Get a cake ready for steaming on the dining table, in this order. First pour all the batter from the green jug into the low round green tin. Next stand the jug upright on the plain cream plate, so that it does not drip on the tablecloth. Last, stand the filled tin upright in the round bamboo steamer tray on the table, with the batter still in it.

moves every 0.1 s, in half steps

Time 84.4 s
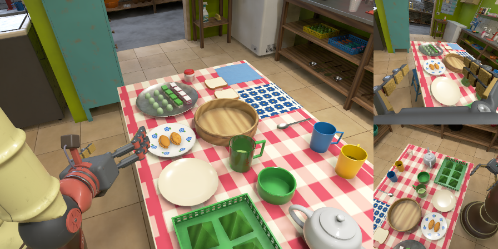C539 R450605371512528595597475495132e419485313

R498498500500500500482
R502500502500502500500
R509506506500504502500
R523516514498506502500
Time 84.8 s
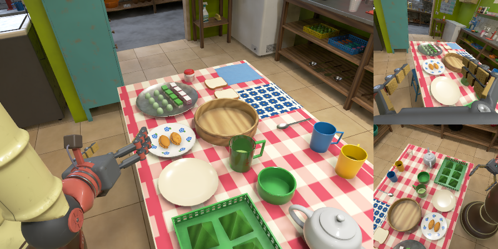C539 R452606372513528595597476494125e420485313

R541528523499510504500
R558540530497516507500
R572552538497522509500
R579558543495524509500
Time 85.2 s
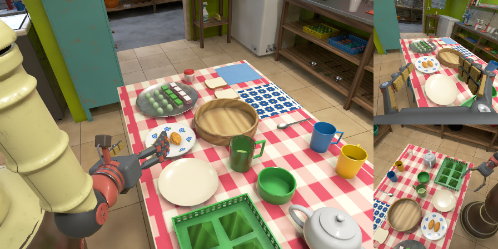C539 R465616379522530593597481484114e429491317

R581562547496526511500
R585560546495526509500
R585562546495528509500
R585560544494528509500
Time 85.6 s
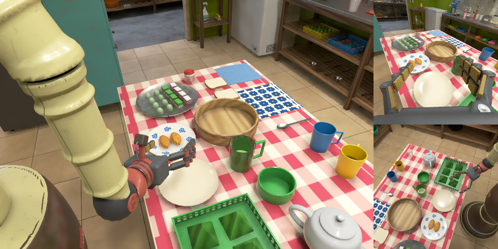C539 R483629389534535587594488468114e440501327

R585562544494528511500
R585560544495526509500
R585562546495526509500
R585560546495526509500
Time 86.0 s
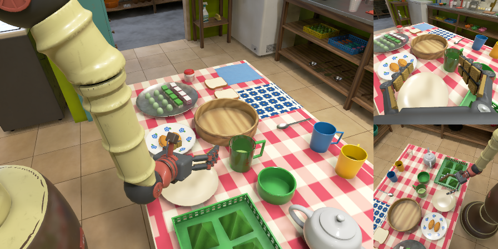C539 R501642399546541579588493453114e448511338

R585560544496528511500
R583560542494528511500
R583558542494526509500
R574552540495522509500
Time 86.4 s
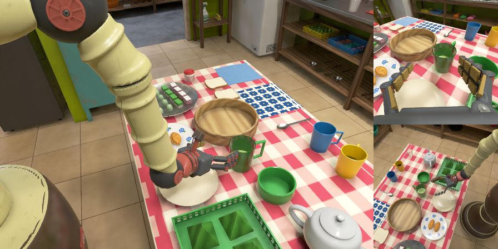C539 R518655408555547569579498439114e454521351

R562544532497520507500
R546530520497516505500
R529516513496510503500
R515506505498506502500
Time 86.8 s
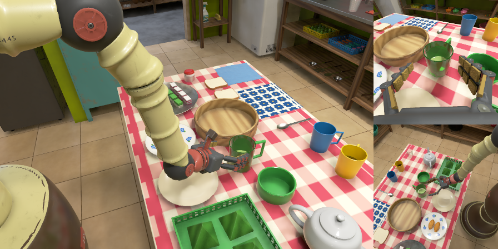C539 R527662413559550564573500432114e457527357

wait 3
R500496498
hold
hold
R499494496
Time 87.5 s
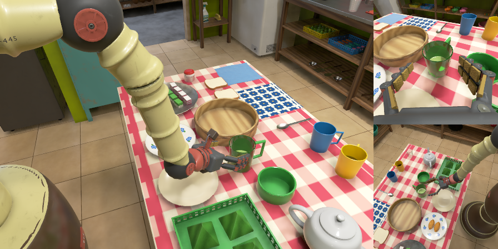C539 R527662413559550563573500431114e457528358

R499492496
hold
hold
hold
R504504501
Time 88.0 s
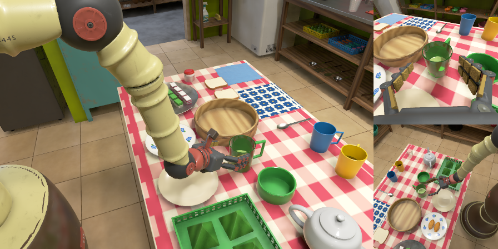C539 R527662413559550563573500431114e457527358

R509512506
R519526515500502500500
R526536522
R531540525500502498500
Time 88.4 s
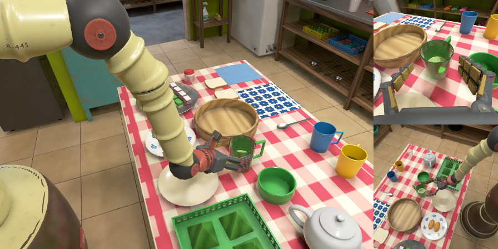C539 R531667416560550563572500431114e459533360

R531538525
R529534525
R527526526
R525522524
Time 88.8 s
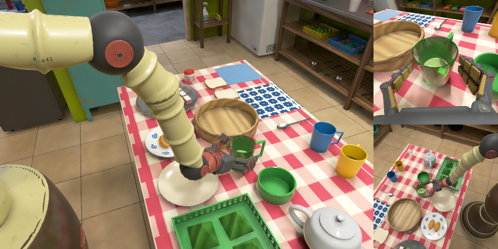C539 R538675422560550562572500431114e463542364

R522518521
R515514516
R510506508
R503500504
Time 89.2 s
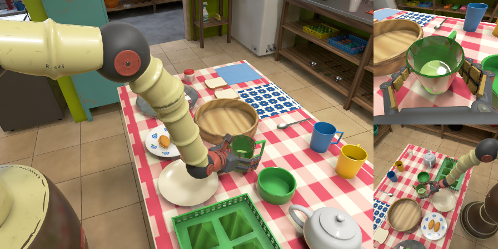C539 R542679426560550562572500431114e464547366

hold
hold
R498496498500500500460
R500496498500500500460
R500496498500500500460
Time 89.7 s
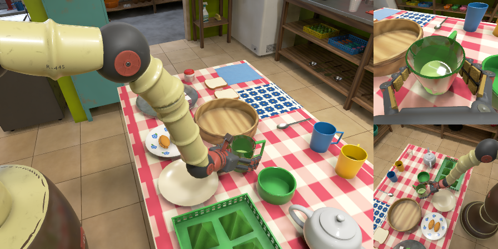C539 R542679426560550562572499431114e464547367

hold
hold
R498496498500500500460
hold
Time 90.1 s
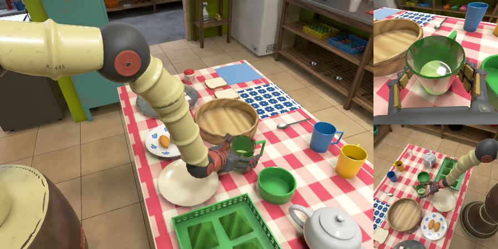C539 R542679426560550562572499431100e464547367

hold
hold
hold
hold
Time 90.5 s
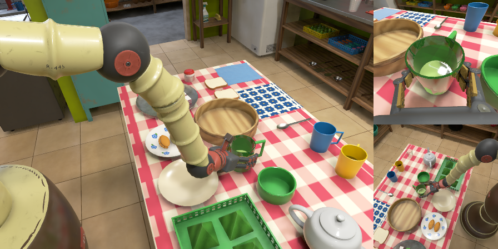C539 R542679426560550562572499431086e464547367

hold
R499490496
R499480496
R501462496
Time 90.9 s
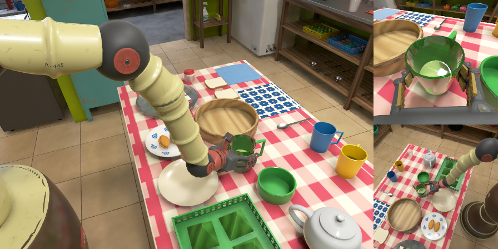C539 R542677426560550562572499431086e464546366

R503450493
R511440484497498496500
R521442470493498495500
R534446451491496494500
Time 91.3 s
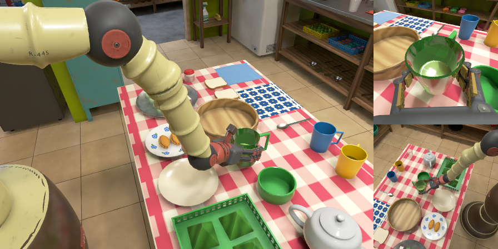C539 R545667422561551561572495431086e462537363

R544456439486494492500
R551464430484494489500
R554470428484494489500
R554474426482494489500
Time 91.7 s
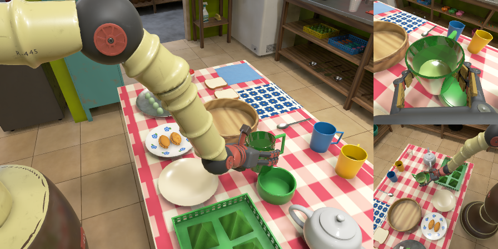C539 R555661408562553558575483436086e464532354

R556476423481494487500
R556478423481494487500
R556480423482494489500
R556480423482494489500
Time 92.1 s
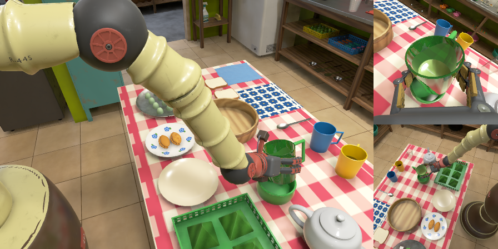C539 R567657393563555554576469443086e467530345

R554480424484494489500
R548482429484496489500
R542482440486496490500
R529484456488496492500
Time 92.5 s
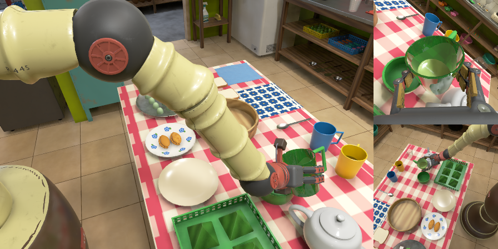C539 R577655379565556551576457450086e470531338

R518488473493498495500
R506494487
hold
hold
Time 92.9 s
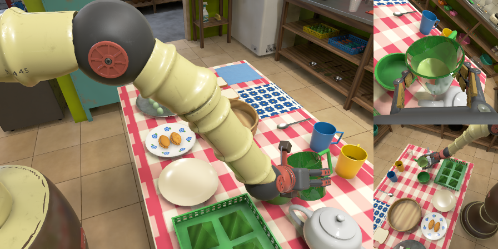C539 R579654377566556550575455451086e471531336

hold
hold
hold
R496494501
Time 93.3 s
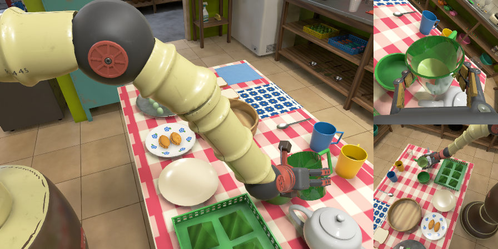C539 R579654377566556550575455451086e471531336

R494494503
hold
R496496501
hold
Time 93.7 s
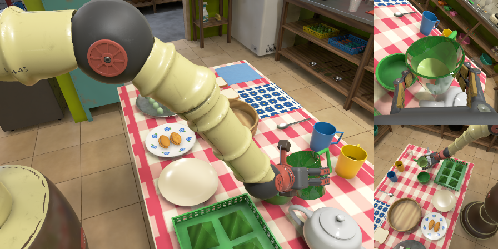C539 R578654377566556550575455451086e471531336

hold
R498496500498496498500
R500496502493492497500
R503498504489486494500
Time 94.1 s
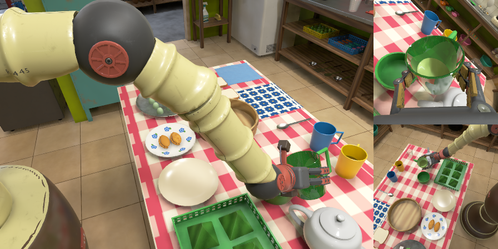C539 R579654377565557551576453456086e471531336

R505500505484480493500
R507500505482474491500
R509500506480470489500
R509502506478470490500
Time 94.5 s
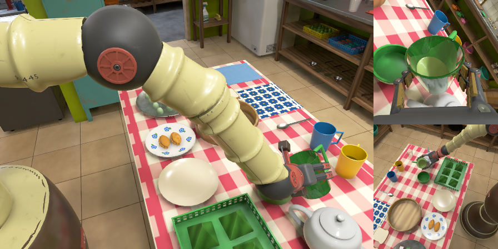C539 R581656379558560555579443478086e473533335

R507502507478470490500
R508500509478472488500
R506502509479472485500
R506506511481474485500
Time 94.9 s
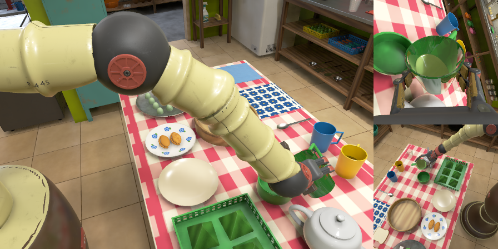C539 R583657381552564557576435504086e476535335

R506506509483476483500
R504508511484480478500
R502508512486482478500
R500506512488484478500
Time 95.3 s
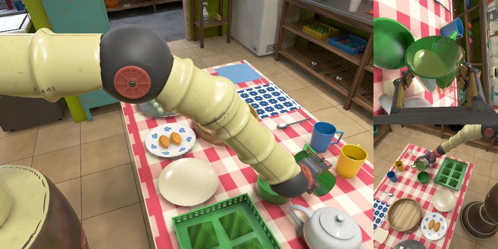C539 R584660383553563557564426522086e476539336

R502500510488486480500
R499498508491490481500
R499494506493490483500
R497494507493490485500
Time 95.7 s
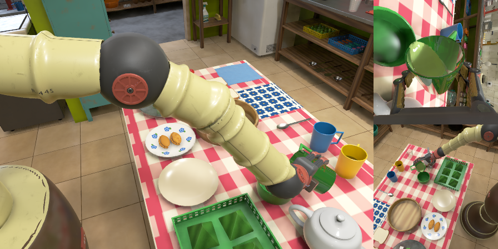C539 R585660385556559558552420531086e475542337

R497492507493490485500
R497492507493490485500
R495494507495492485500
R495494507495492485500
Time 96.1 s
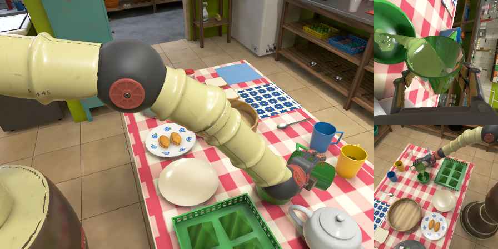C539 R585660387559556559541417538086e473544338

R495496507495494485500
R495494505495494485500
R495496505495494485500
R495494505495494485500
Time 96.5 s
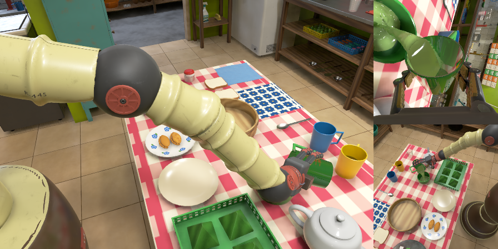C539 R584660388562551560529414543086e471546338

R495494505496494487500e505518503
R493496505496494487500
R493494505495494485500
R492496503495494485500
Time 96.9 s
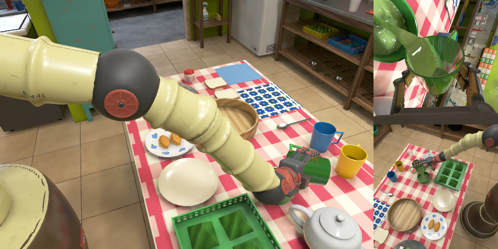C539 R584660389564547561518414547086e470548338

R494492503497494484500
R492494503497496484500
R492494503497496482500
R491494506497496482500
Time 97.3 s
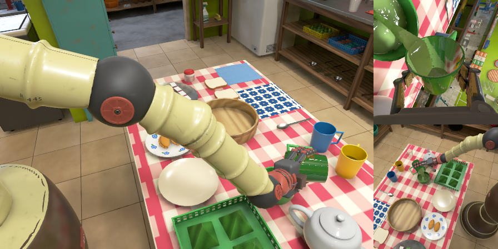C539 R583659390567541562508413549086e468551338

R490492504497496482500
R490492504497496482500
R490492504497496480500
R490492504497496480500
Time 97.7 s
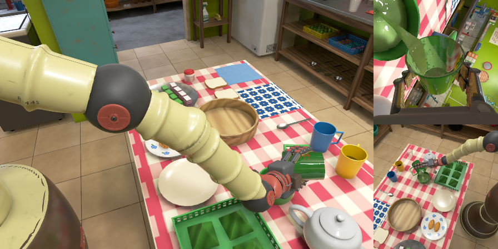C539 R581658391571533563494415552086e466554338

R488490502497498480500
R488488502497498480500
R488484502496498478500
R488484502496498478500
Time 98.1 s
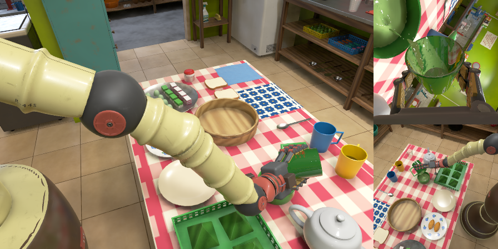C539 R579657391573526563482418554086e464557339

R486480502496498478500
R488478502496498478500
R488480500497500480500
R490484502500500486500
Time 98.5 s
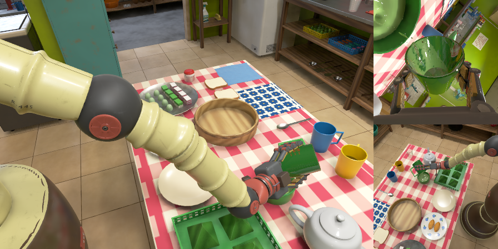C539 R577653392576516563469423556086e462559339

R494488501501500492500
hold
R498494500500500498500
hold
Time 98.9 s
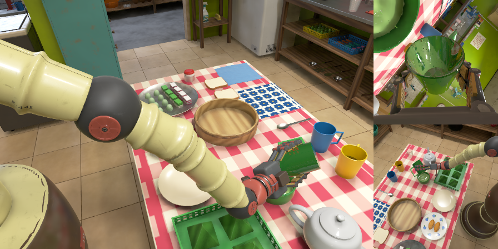C539 R577652392577514563467424556086e461559339

R498496498
hold
R498496498
hold
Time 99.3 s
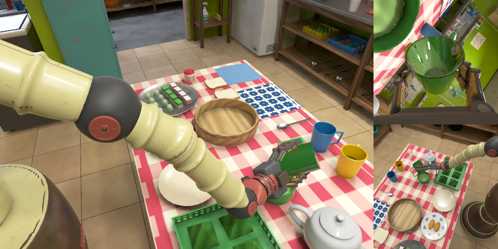C539 R577652392577513563467424556086e461560339

hold
hold
hold
hold
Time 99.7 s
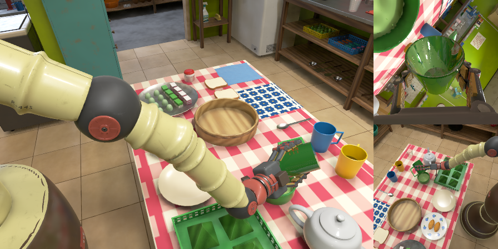C539 R577652392577514563467424556086e461559339

hold
hold
hold
hold
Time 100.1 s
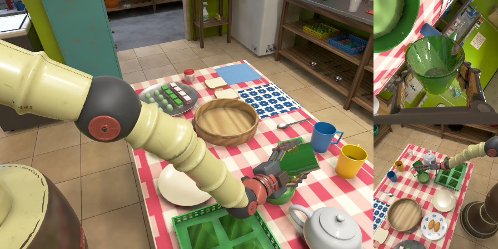C539 R577652392577514563467424556086e461559339

hold
hold
hold
hold
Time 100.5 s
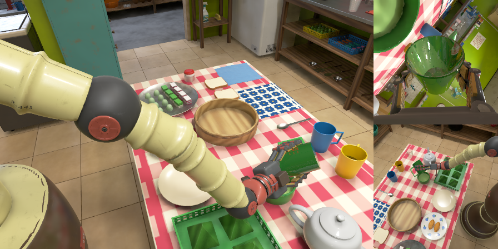C539 R577652392577514563467424556086e461559339

hold
hold
hold
hold
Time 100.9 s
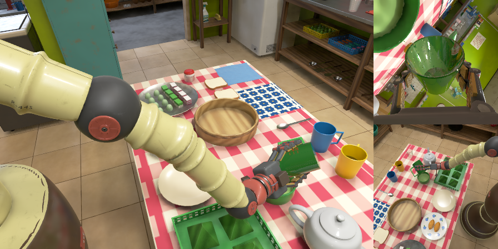C539 R577652392577514563467424556086e461559339

hold
hold
hold
hold
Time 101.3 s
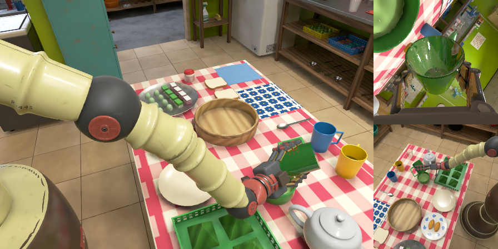C539 R577652392577514563467424556086e461559339

hold
hold
hold
hold
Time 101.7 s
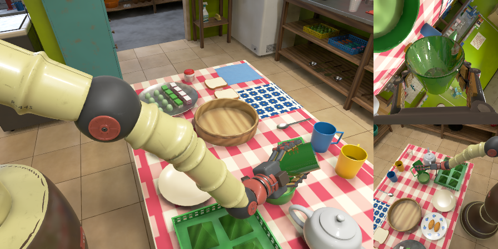C539 R577652392577514563467424556086e461559339

hold
hold
hold
hold
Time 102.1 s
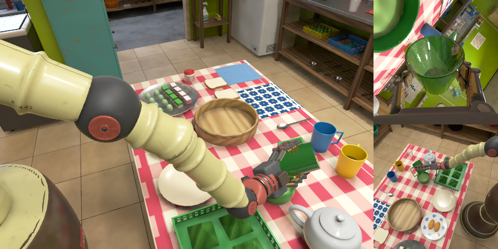C539 R577652392577514563467424556086e461559339

hold
hold
hold
hold
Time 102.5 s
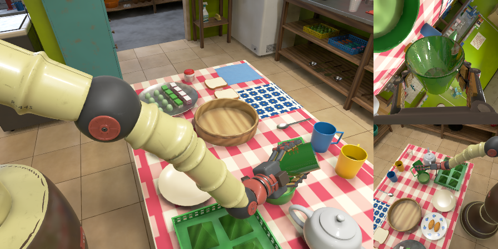C539 R577652392577514563467424556086e461559339

hold
hold
hold
hold
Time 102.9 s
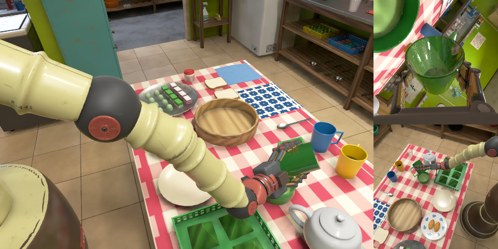C539 R577652392577514563467424556086e461559339

hold
hold
R500500498501500504500
R504504497501500508500
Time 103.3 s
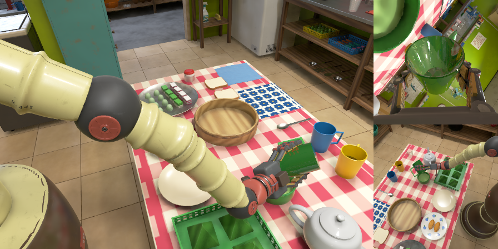C539 R577653392577514563468424556086e461559339

R508510497503500516500
R510514496504500524500
R511516494506502532500
R513516494506504535500
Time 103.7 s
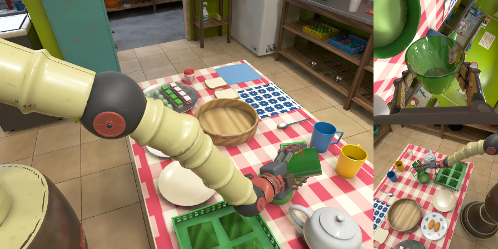C539 R579657391573526563483417553086e463557339

R515512491507504537500
R513508492507506537500
R512502488506508535500
R510500488508510535500
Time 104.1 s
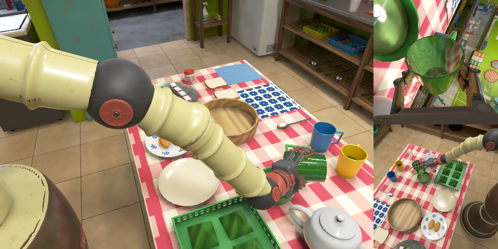C539 R583659390567541562508413549086e467552338

R510498488508510535500
R508500488508512535500
R504498487510514535500
R502498486512514532500
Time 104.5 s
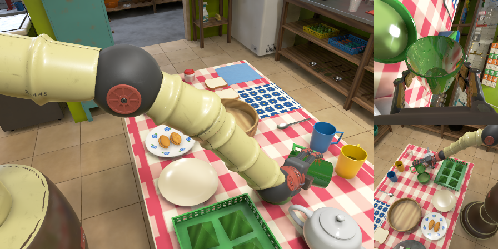C539 R584660387561553559534415541086e471546338

R502496486512516532500
R498498486512516532500
R488496490513518530500
R475494494515518526500
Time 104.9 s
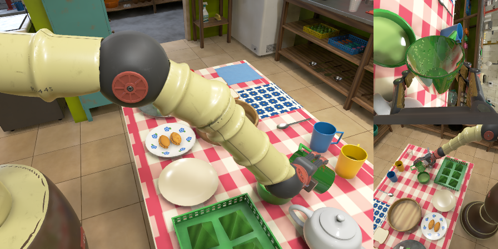C539 R584660385555560558556422528086e475541337

R454492502516518524500
R439488509520518523500
R422486516522518521500
R412488521522516521500
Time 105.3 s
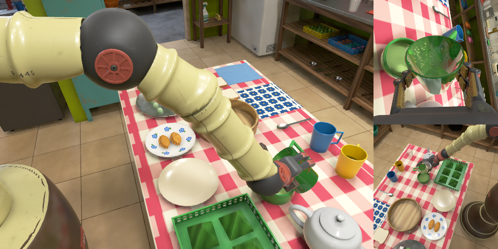C539 R570659387554561559570429508086e471534338

R409490524522516521500
R409494524522516521500
R409498524522518521500
R407500525524518518500
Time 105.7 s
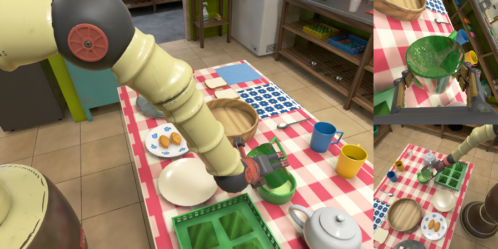C539 R552658392553559561580441488086e464527340

R405502525524518520500
R403508523524518520500
R403512525524518520500
R401516524524518520500
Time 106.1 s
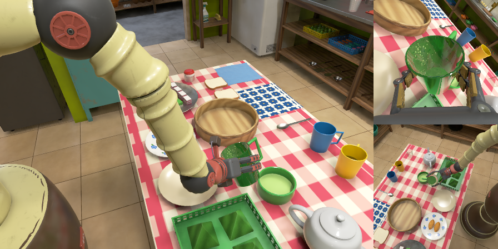C539 R532660397554556563584456468086e458524344

R399516524526518522500
R397516524526520522500
R397516524526520522500
R399518524524520522500
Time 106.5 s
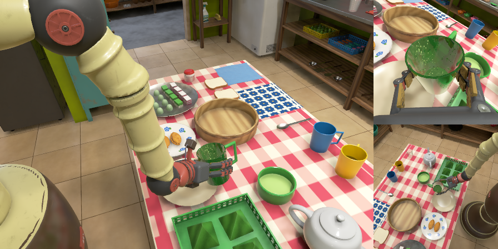C539 R511664402555553565583477449086e453525349

R403518523524518520500
R406520523524518520500
R422526518521514517500
R441532512516510511500
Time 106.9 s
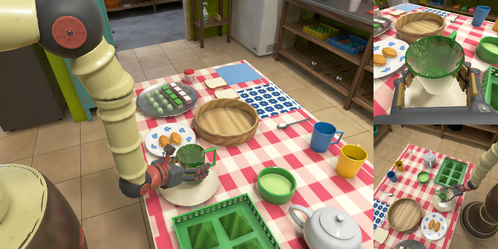C539 R495669406556551566578494438086e449530357

R465538506509506506500
R482538501505504503500
R494530499
R496522499
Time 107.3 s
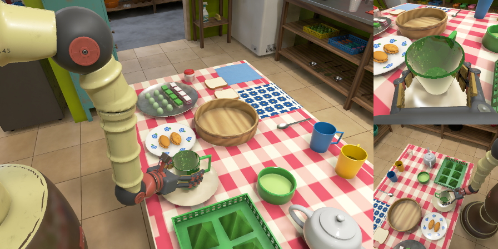C539 R491677407556549566576500435086e450538361

R498512498
R497506496
hold
hold
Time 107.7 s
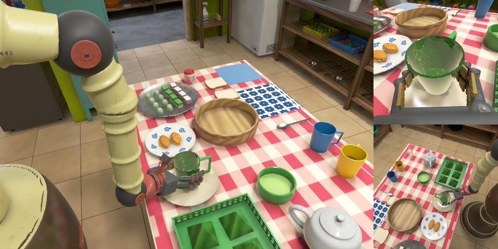C539 R491678407556549566576499436086e451540361

R497504496500500502528
hold
hold
hold
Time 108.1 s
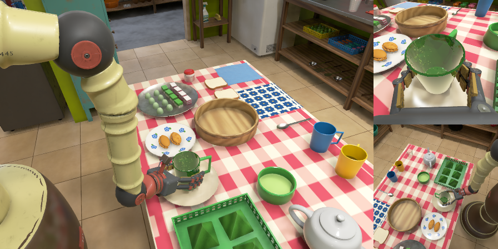C539 R490679407556550566576500436091e451540361

R500498498500500500500
hold
hold
hold
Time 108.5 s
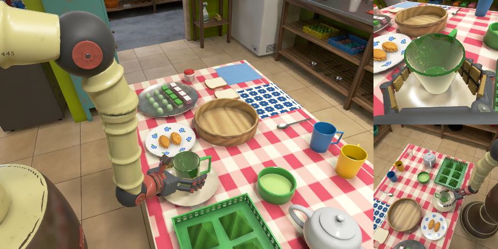C539 R490679407556550566576500436114e451540361

R497492496
R497484492
R492468487500500500518
R487450482
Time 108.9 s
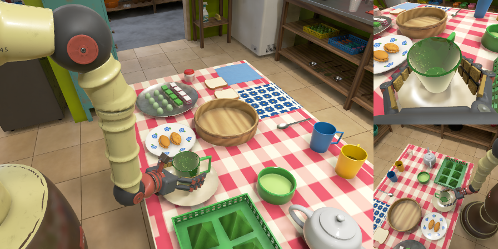C539 R490676406556550566576500435114e450537360

R488432480
R498420478498500502500
R519422478495500505500
R545432480491500508500
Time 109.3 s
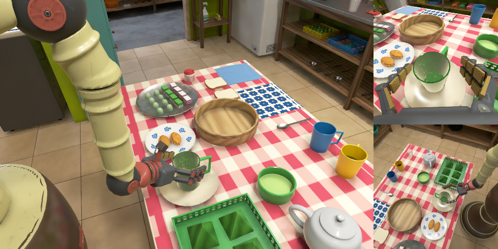C539 R489662402555552565576500435122e445522355

R568450482488500510500
R588470480484500513500
R597486477480500516500
R601494476479500518500
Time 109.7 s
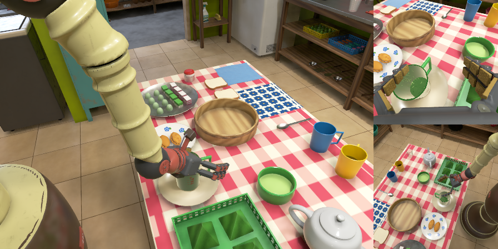C539 R508656398549565558576500435132e446511349

R601500476479500518500
R603504476478502516500
R603508476478502516500
R603512476478502516500
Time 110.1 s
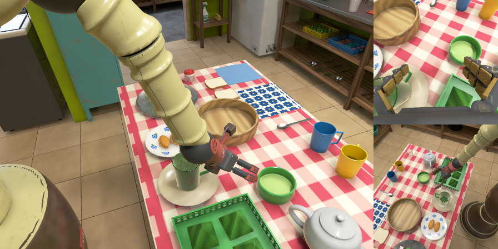C539 R530658394539578548576501435132e456510348

R597514477480502514500
R582514480482502511500
R568512484485502509500
R562512485487500508500
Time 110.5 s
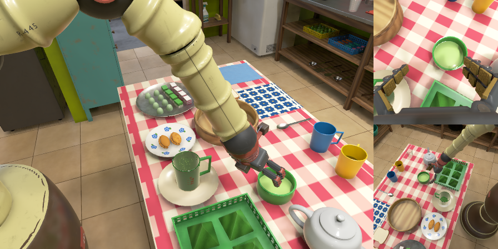C539 R545661390533586539576500435132e468513350

R562516485487500508500
R562524485488502510500
R549524489489502508500
R533518490
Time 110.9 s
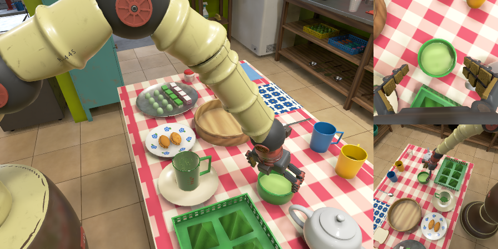C539 R559667388526592530576500435132e476521351

R511508494496500501500
R499500496
hold
hold
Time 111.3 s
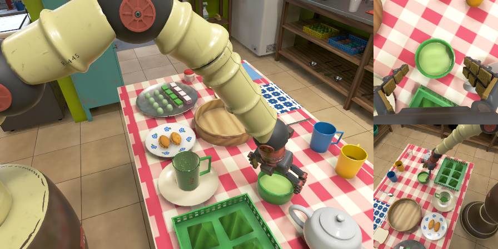C539 R560667387526592529576500435132e477523351

hold
hold
hold
R499498496
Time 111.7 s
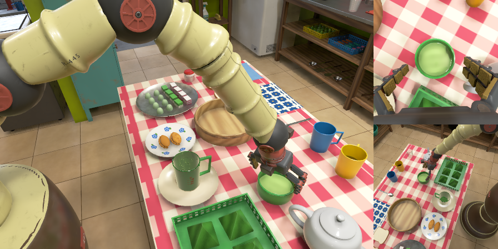C539 R560668387526592529576500435132e477523351

hold
hold
hold
R498502500
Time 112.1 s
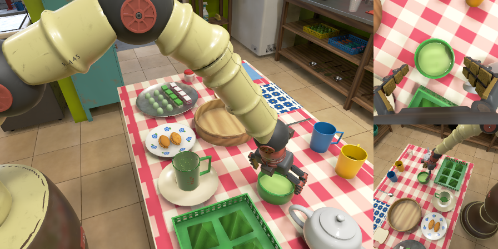C539 R560668387526592529576500435132e477523351

R498508502
R499518508
R502526510
R504534511502502500500
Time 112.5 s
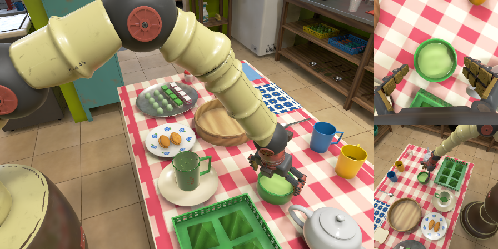C539 R561673389525592529576500435132e479526352

R506534511
R506534511
R508532511
R508532509
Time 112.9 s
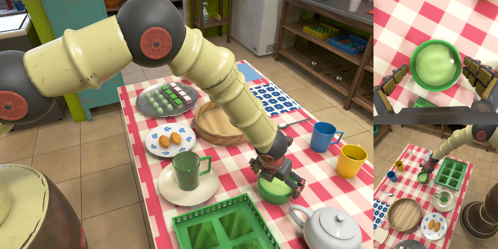C539 R563680392526592530575500434132e481534354

R505528507
R503522506
R503510504
R500504500
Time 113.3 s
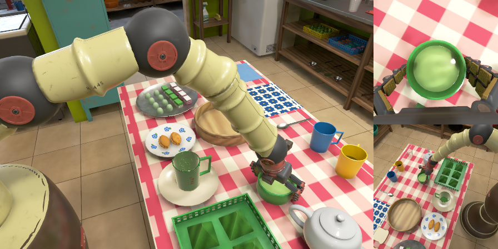C539 R564685393526592530575500434132e482539355

R498498498
hold
R498496498500500500476
hold
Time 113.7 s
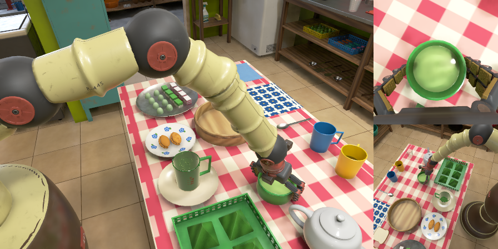C539 R564685393526592530575500434132e482540355

hold
hold
hold
hold
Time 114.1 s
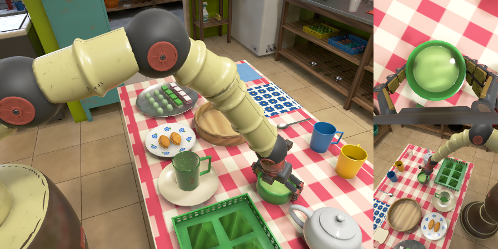C539 R564685393526592529575500434124e482540355

hold
hold
hold
R495492497
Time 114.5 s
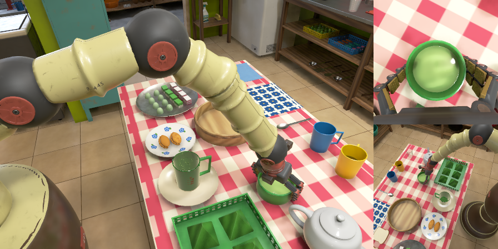C539 R564685393526592529575500434124e482540355

R497484496
R498472498
R498460498
R496452499
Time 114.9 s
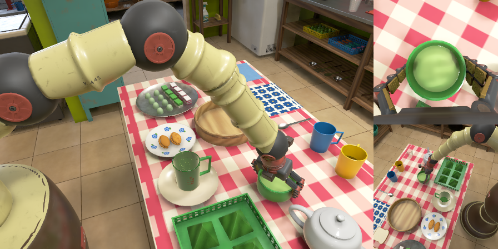C539 R564680393526592529575500434124e481536355

R498446498
R500450498
R500458498
R497470496
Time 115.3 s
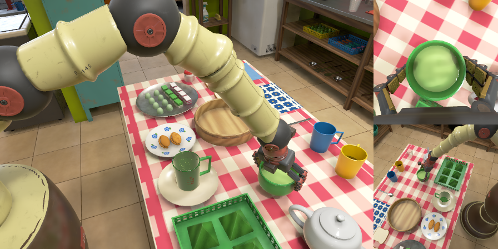C539 R564672393526592529575500434124e479529355

R498476498
hold
R498492498
hold
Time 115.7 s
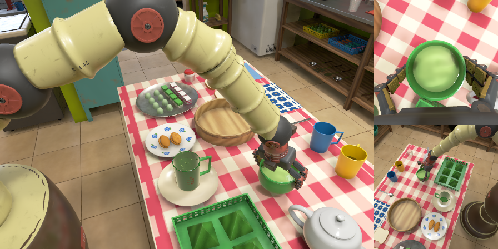C539 R564670393526592529575500434124e478528354

hold
R495494507500498500500
R491492518500496500500
R484490537500494498500
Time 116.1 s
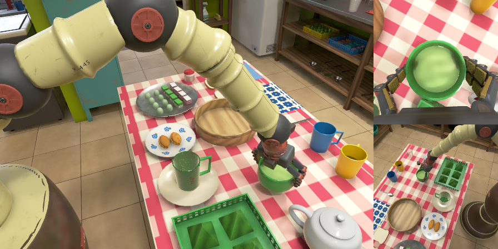C539 R564670396525592530576500435124e478528355

R477488555500492498500
R470486574500488500500
R467484587502486500500
R464482594502484500500
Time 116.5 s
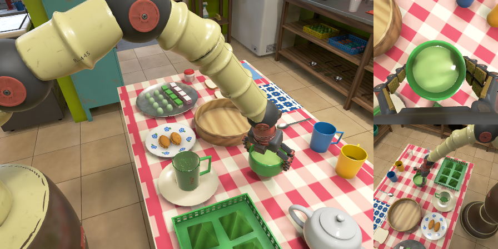C539 R559668409523592531581500441124e475527363

R462482596502484500500
R464482598500484502500
R464484598500484502500
R464486598502484500500
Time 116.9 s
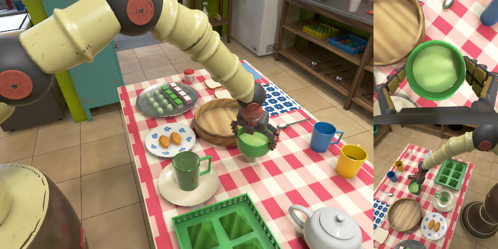C539 R551666433519592534588500452124e471528373

R462488596502486500500
R462490596502486500500
R464490596502484500500
R464492596502484500500
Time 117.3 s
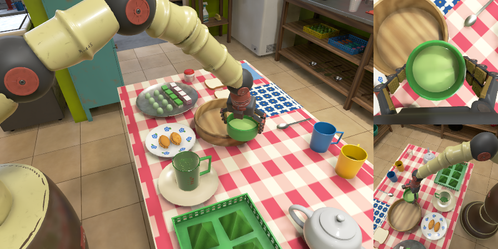C539 R544665453515592536592500462124e467531383

R464494596502484500500
R464494594502486500500
R465498589502486500500
R468506583502488500500
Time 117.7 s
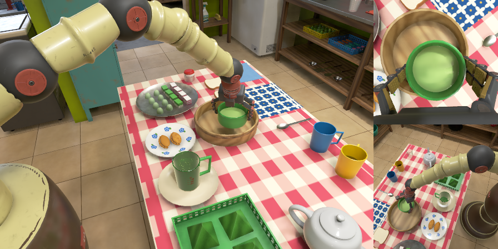C539 R537665473511592537596500472124e463537393

R472516572502492500500
R477528555502496500500
R483536542502498500500
R488542524
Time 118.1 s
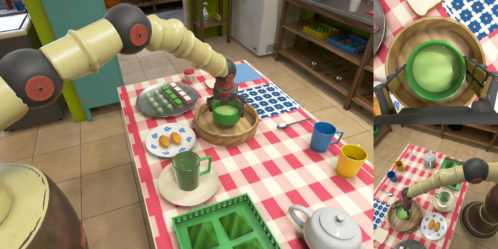C539 R533673485509592538597501475124e461548400

R492542514
R494538503
R498530498
R497520496
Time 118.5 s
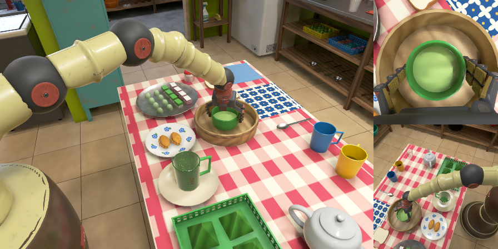C539 R532681486510592538597500475124e461556402

R499512496
R497504496
R497500496
hold
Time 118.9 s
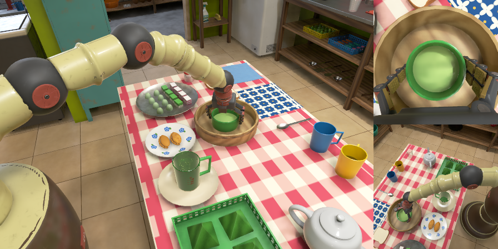C539 R532683486510592538597500474124e461558402

hold
R497500496500500500514
hold
hold
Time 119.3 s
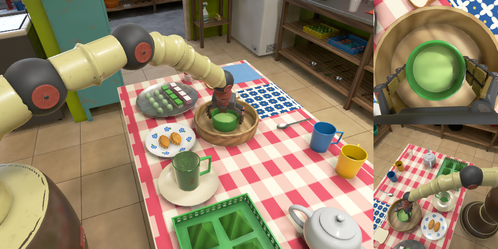C539 R532683486510592538597500474126e461559402

hold
hold
hold
R497490494
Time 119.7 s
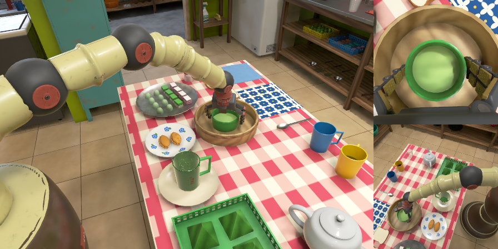C539 R532684486510592538597500474132e461559402

R497486492
R496476489
R493464483
R494446479
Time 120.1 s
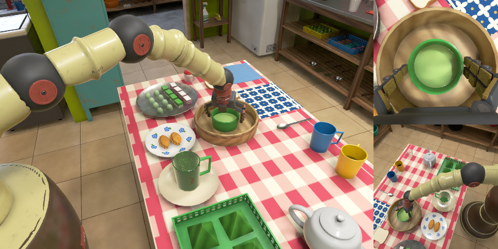C539 R532679484510592538597500474132e461554401

R493432473
R492418467
R489408461
R487406462
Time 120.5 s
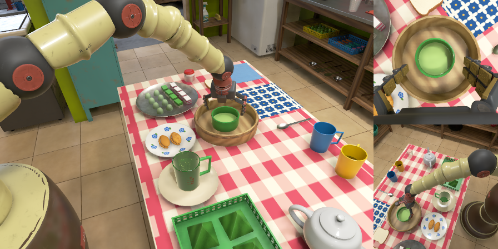C539 R530663477511592539597500474132e459537397

R488408464
R491426469
R494448479
R496472487
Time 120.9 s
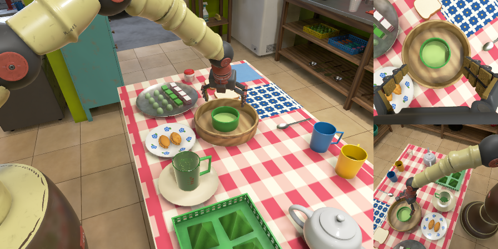C539 R529650472511592539597500474132e456523392

hold
R497492496
hold
hold
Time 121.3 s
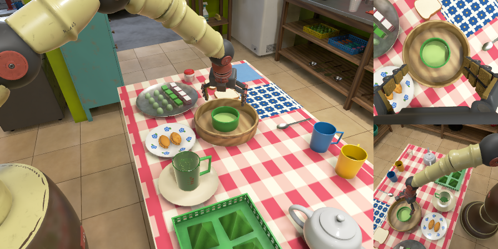C539 R529649472510592538597500474132e456522392

hold
hold
hold
hold
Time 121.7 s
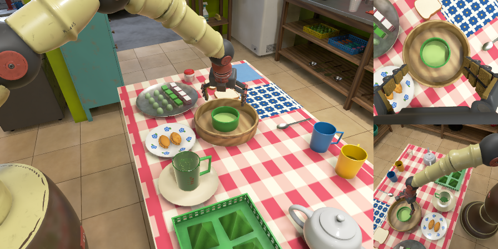C539 R529649472510592538597500475132e456522392

R497494496
hold
hold
hold
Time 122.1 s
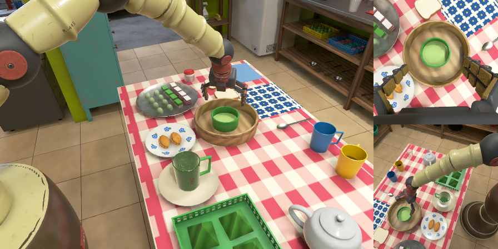C539 R528649472510592538597500475132e456522391

hold
hold
hold
hold
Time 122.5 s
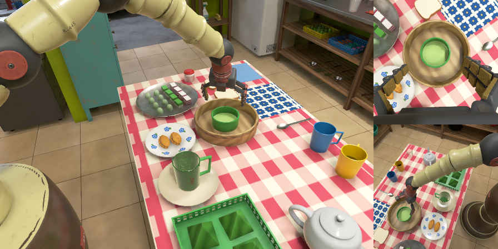C539 R528649472510592538597500475132e456522392

hold
hold
hold
hold
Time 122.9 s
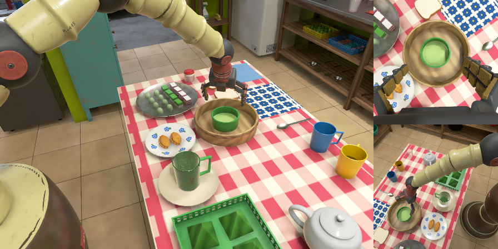C539 R528649472510592538597500475132e456522392

done
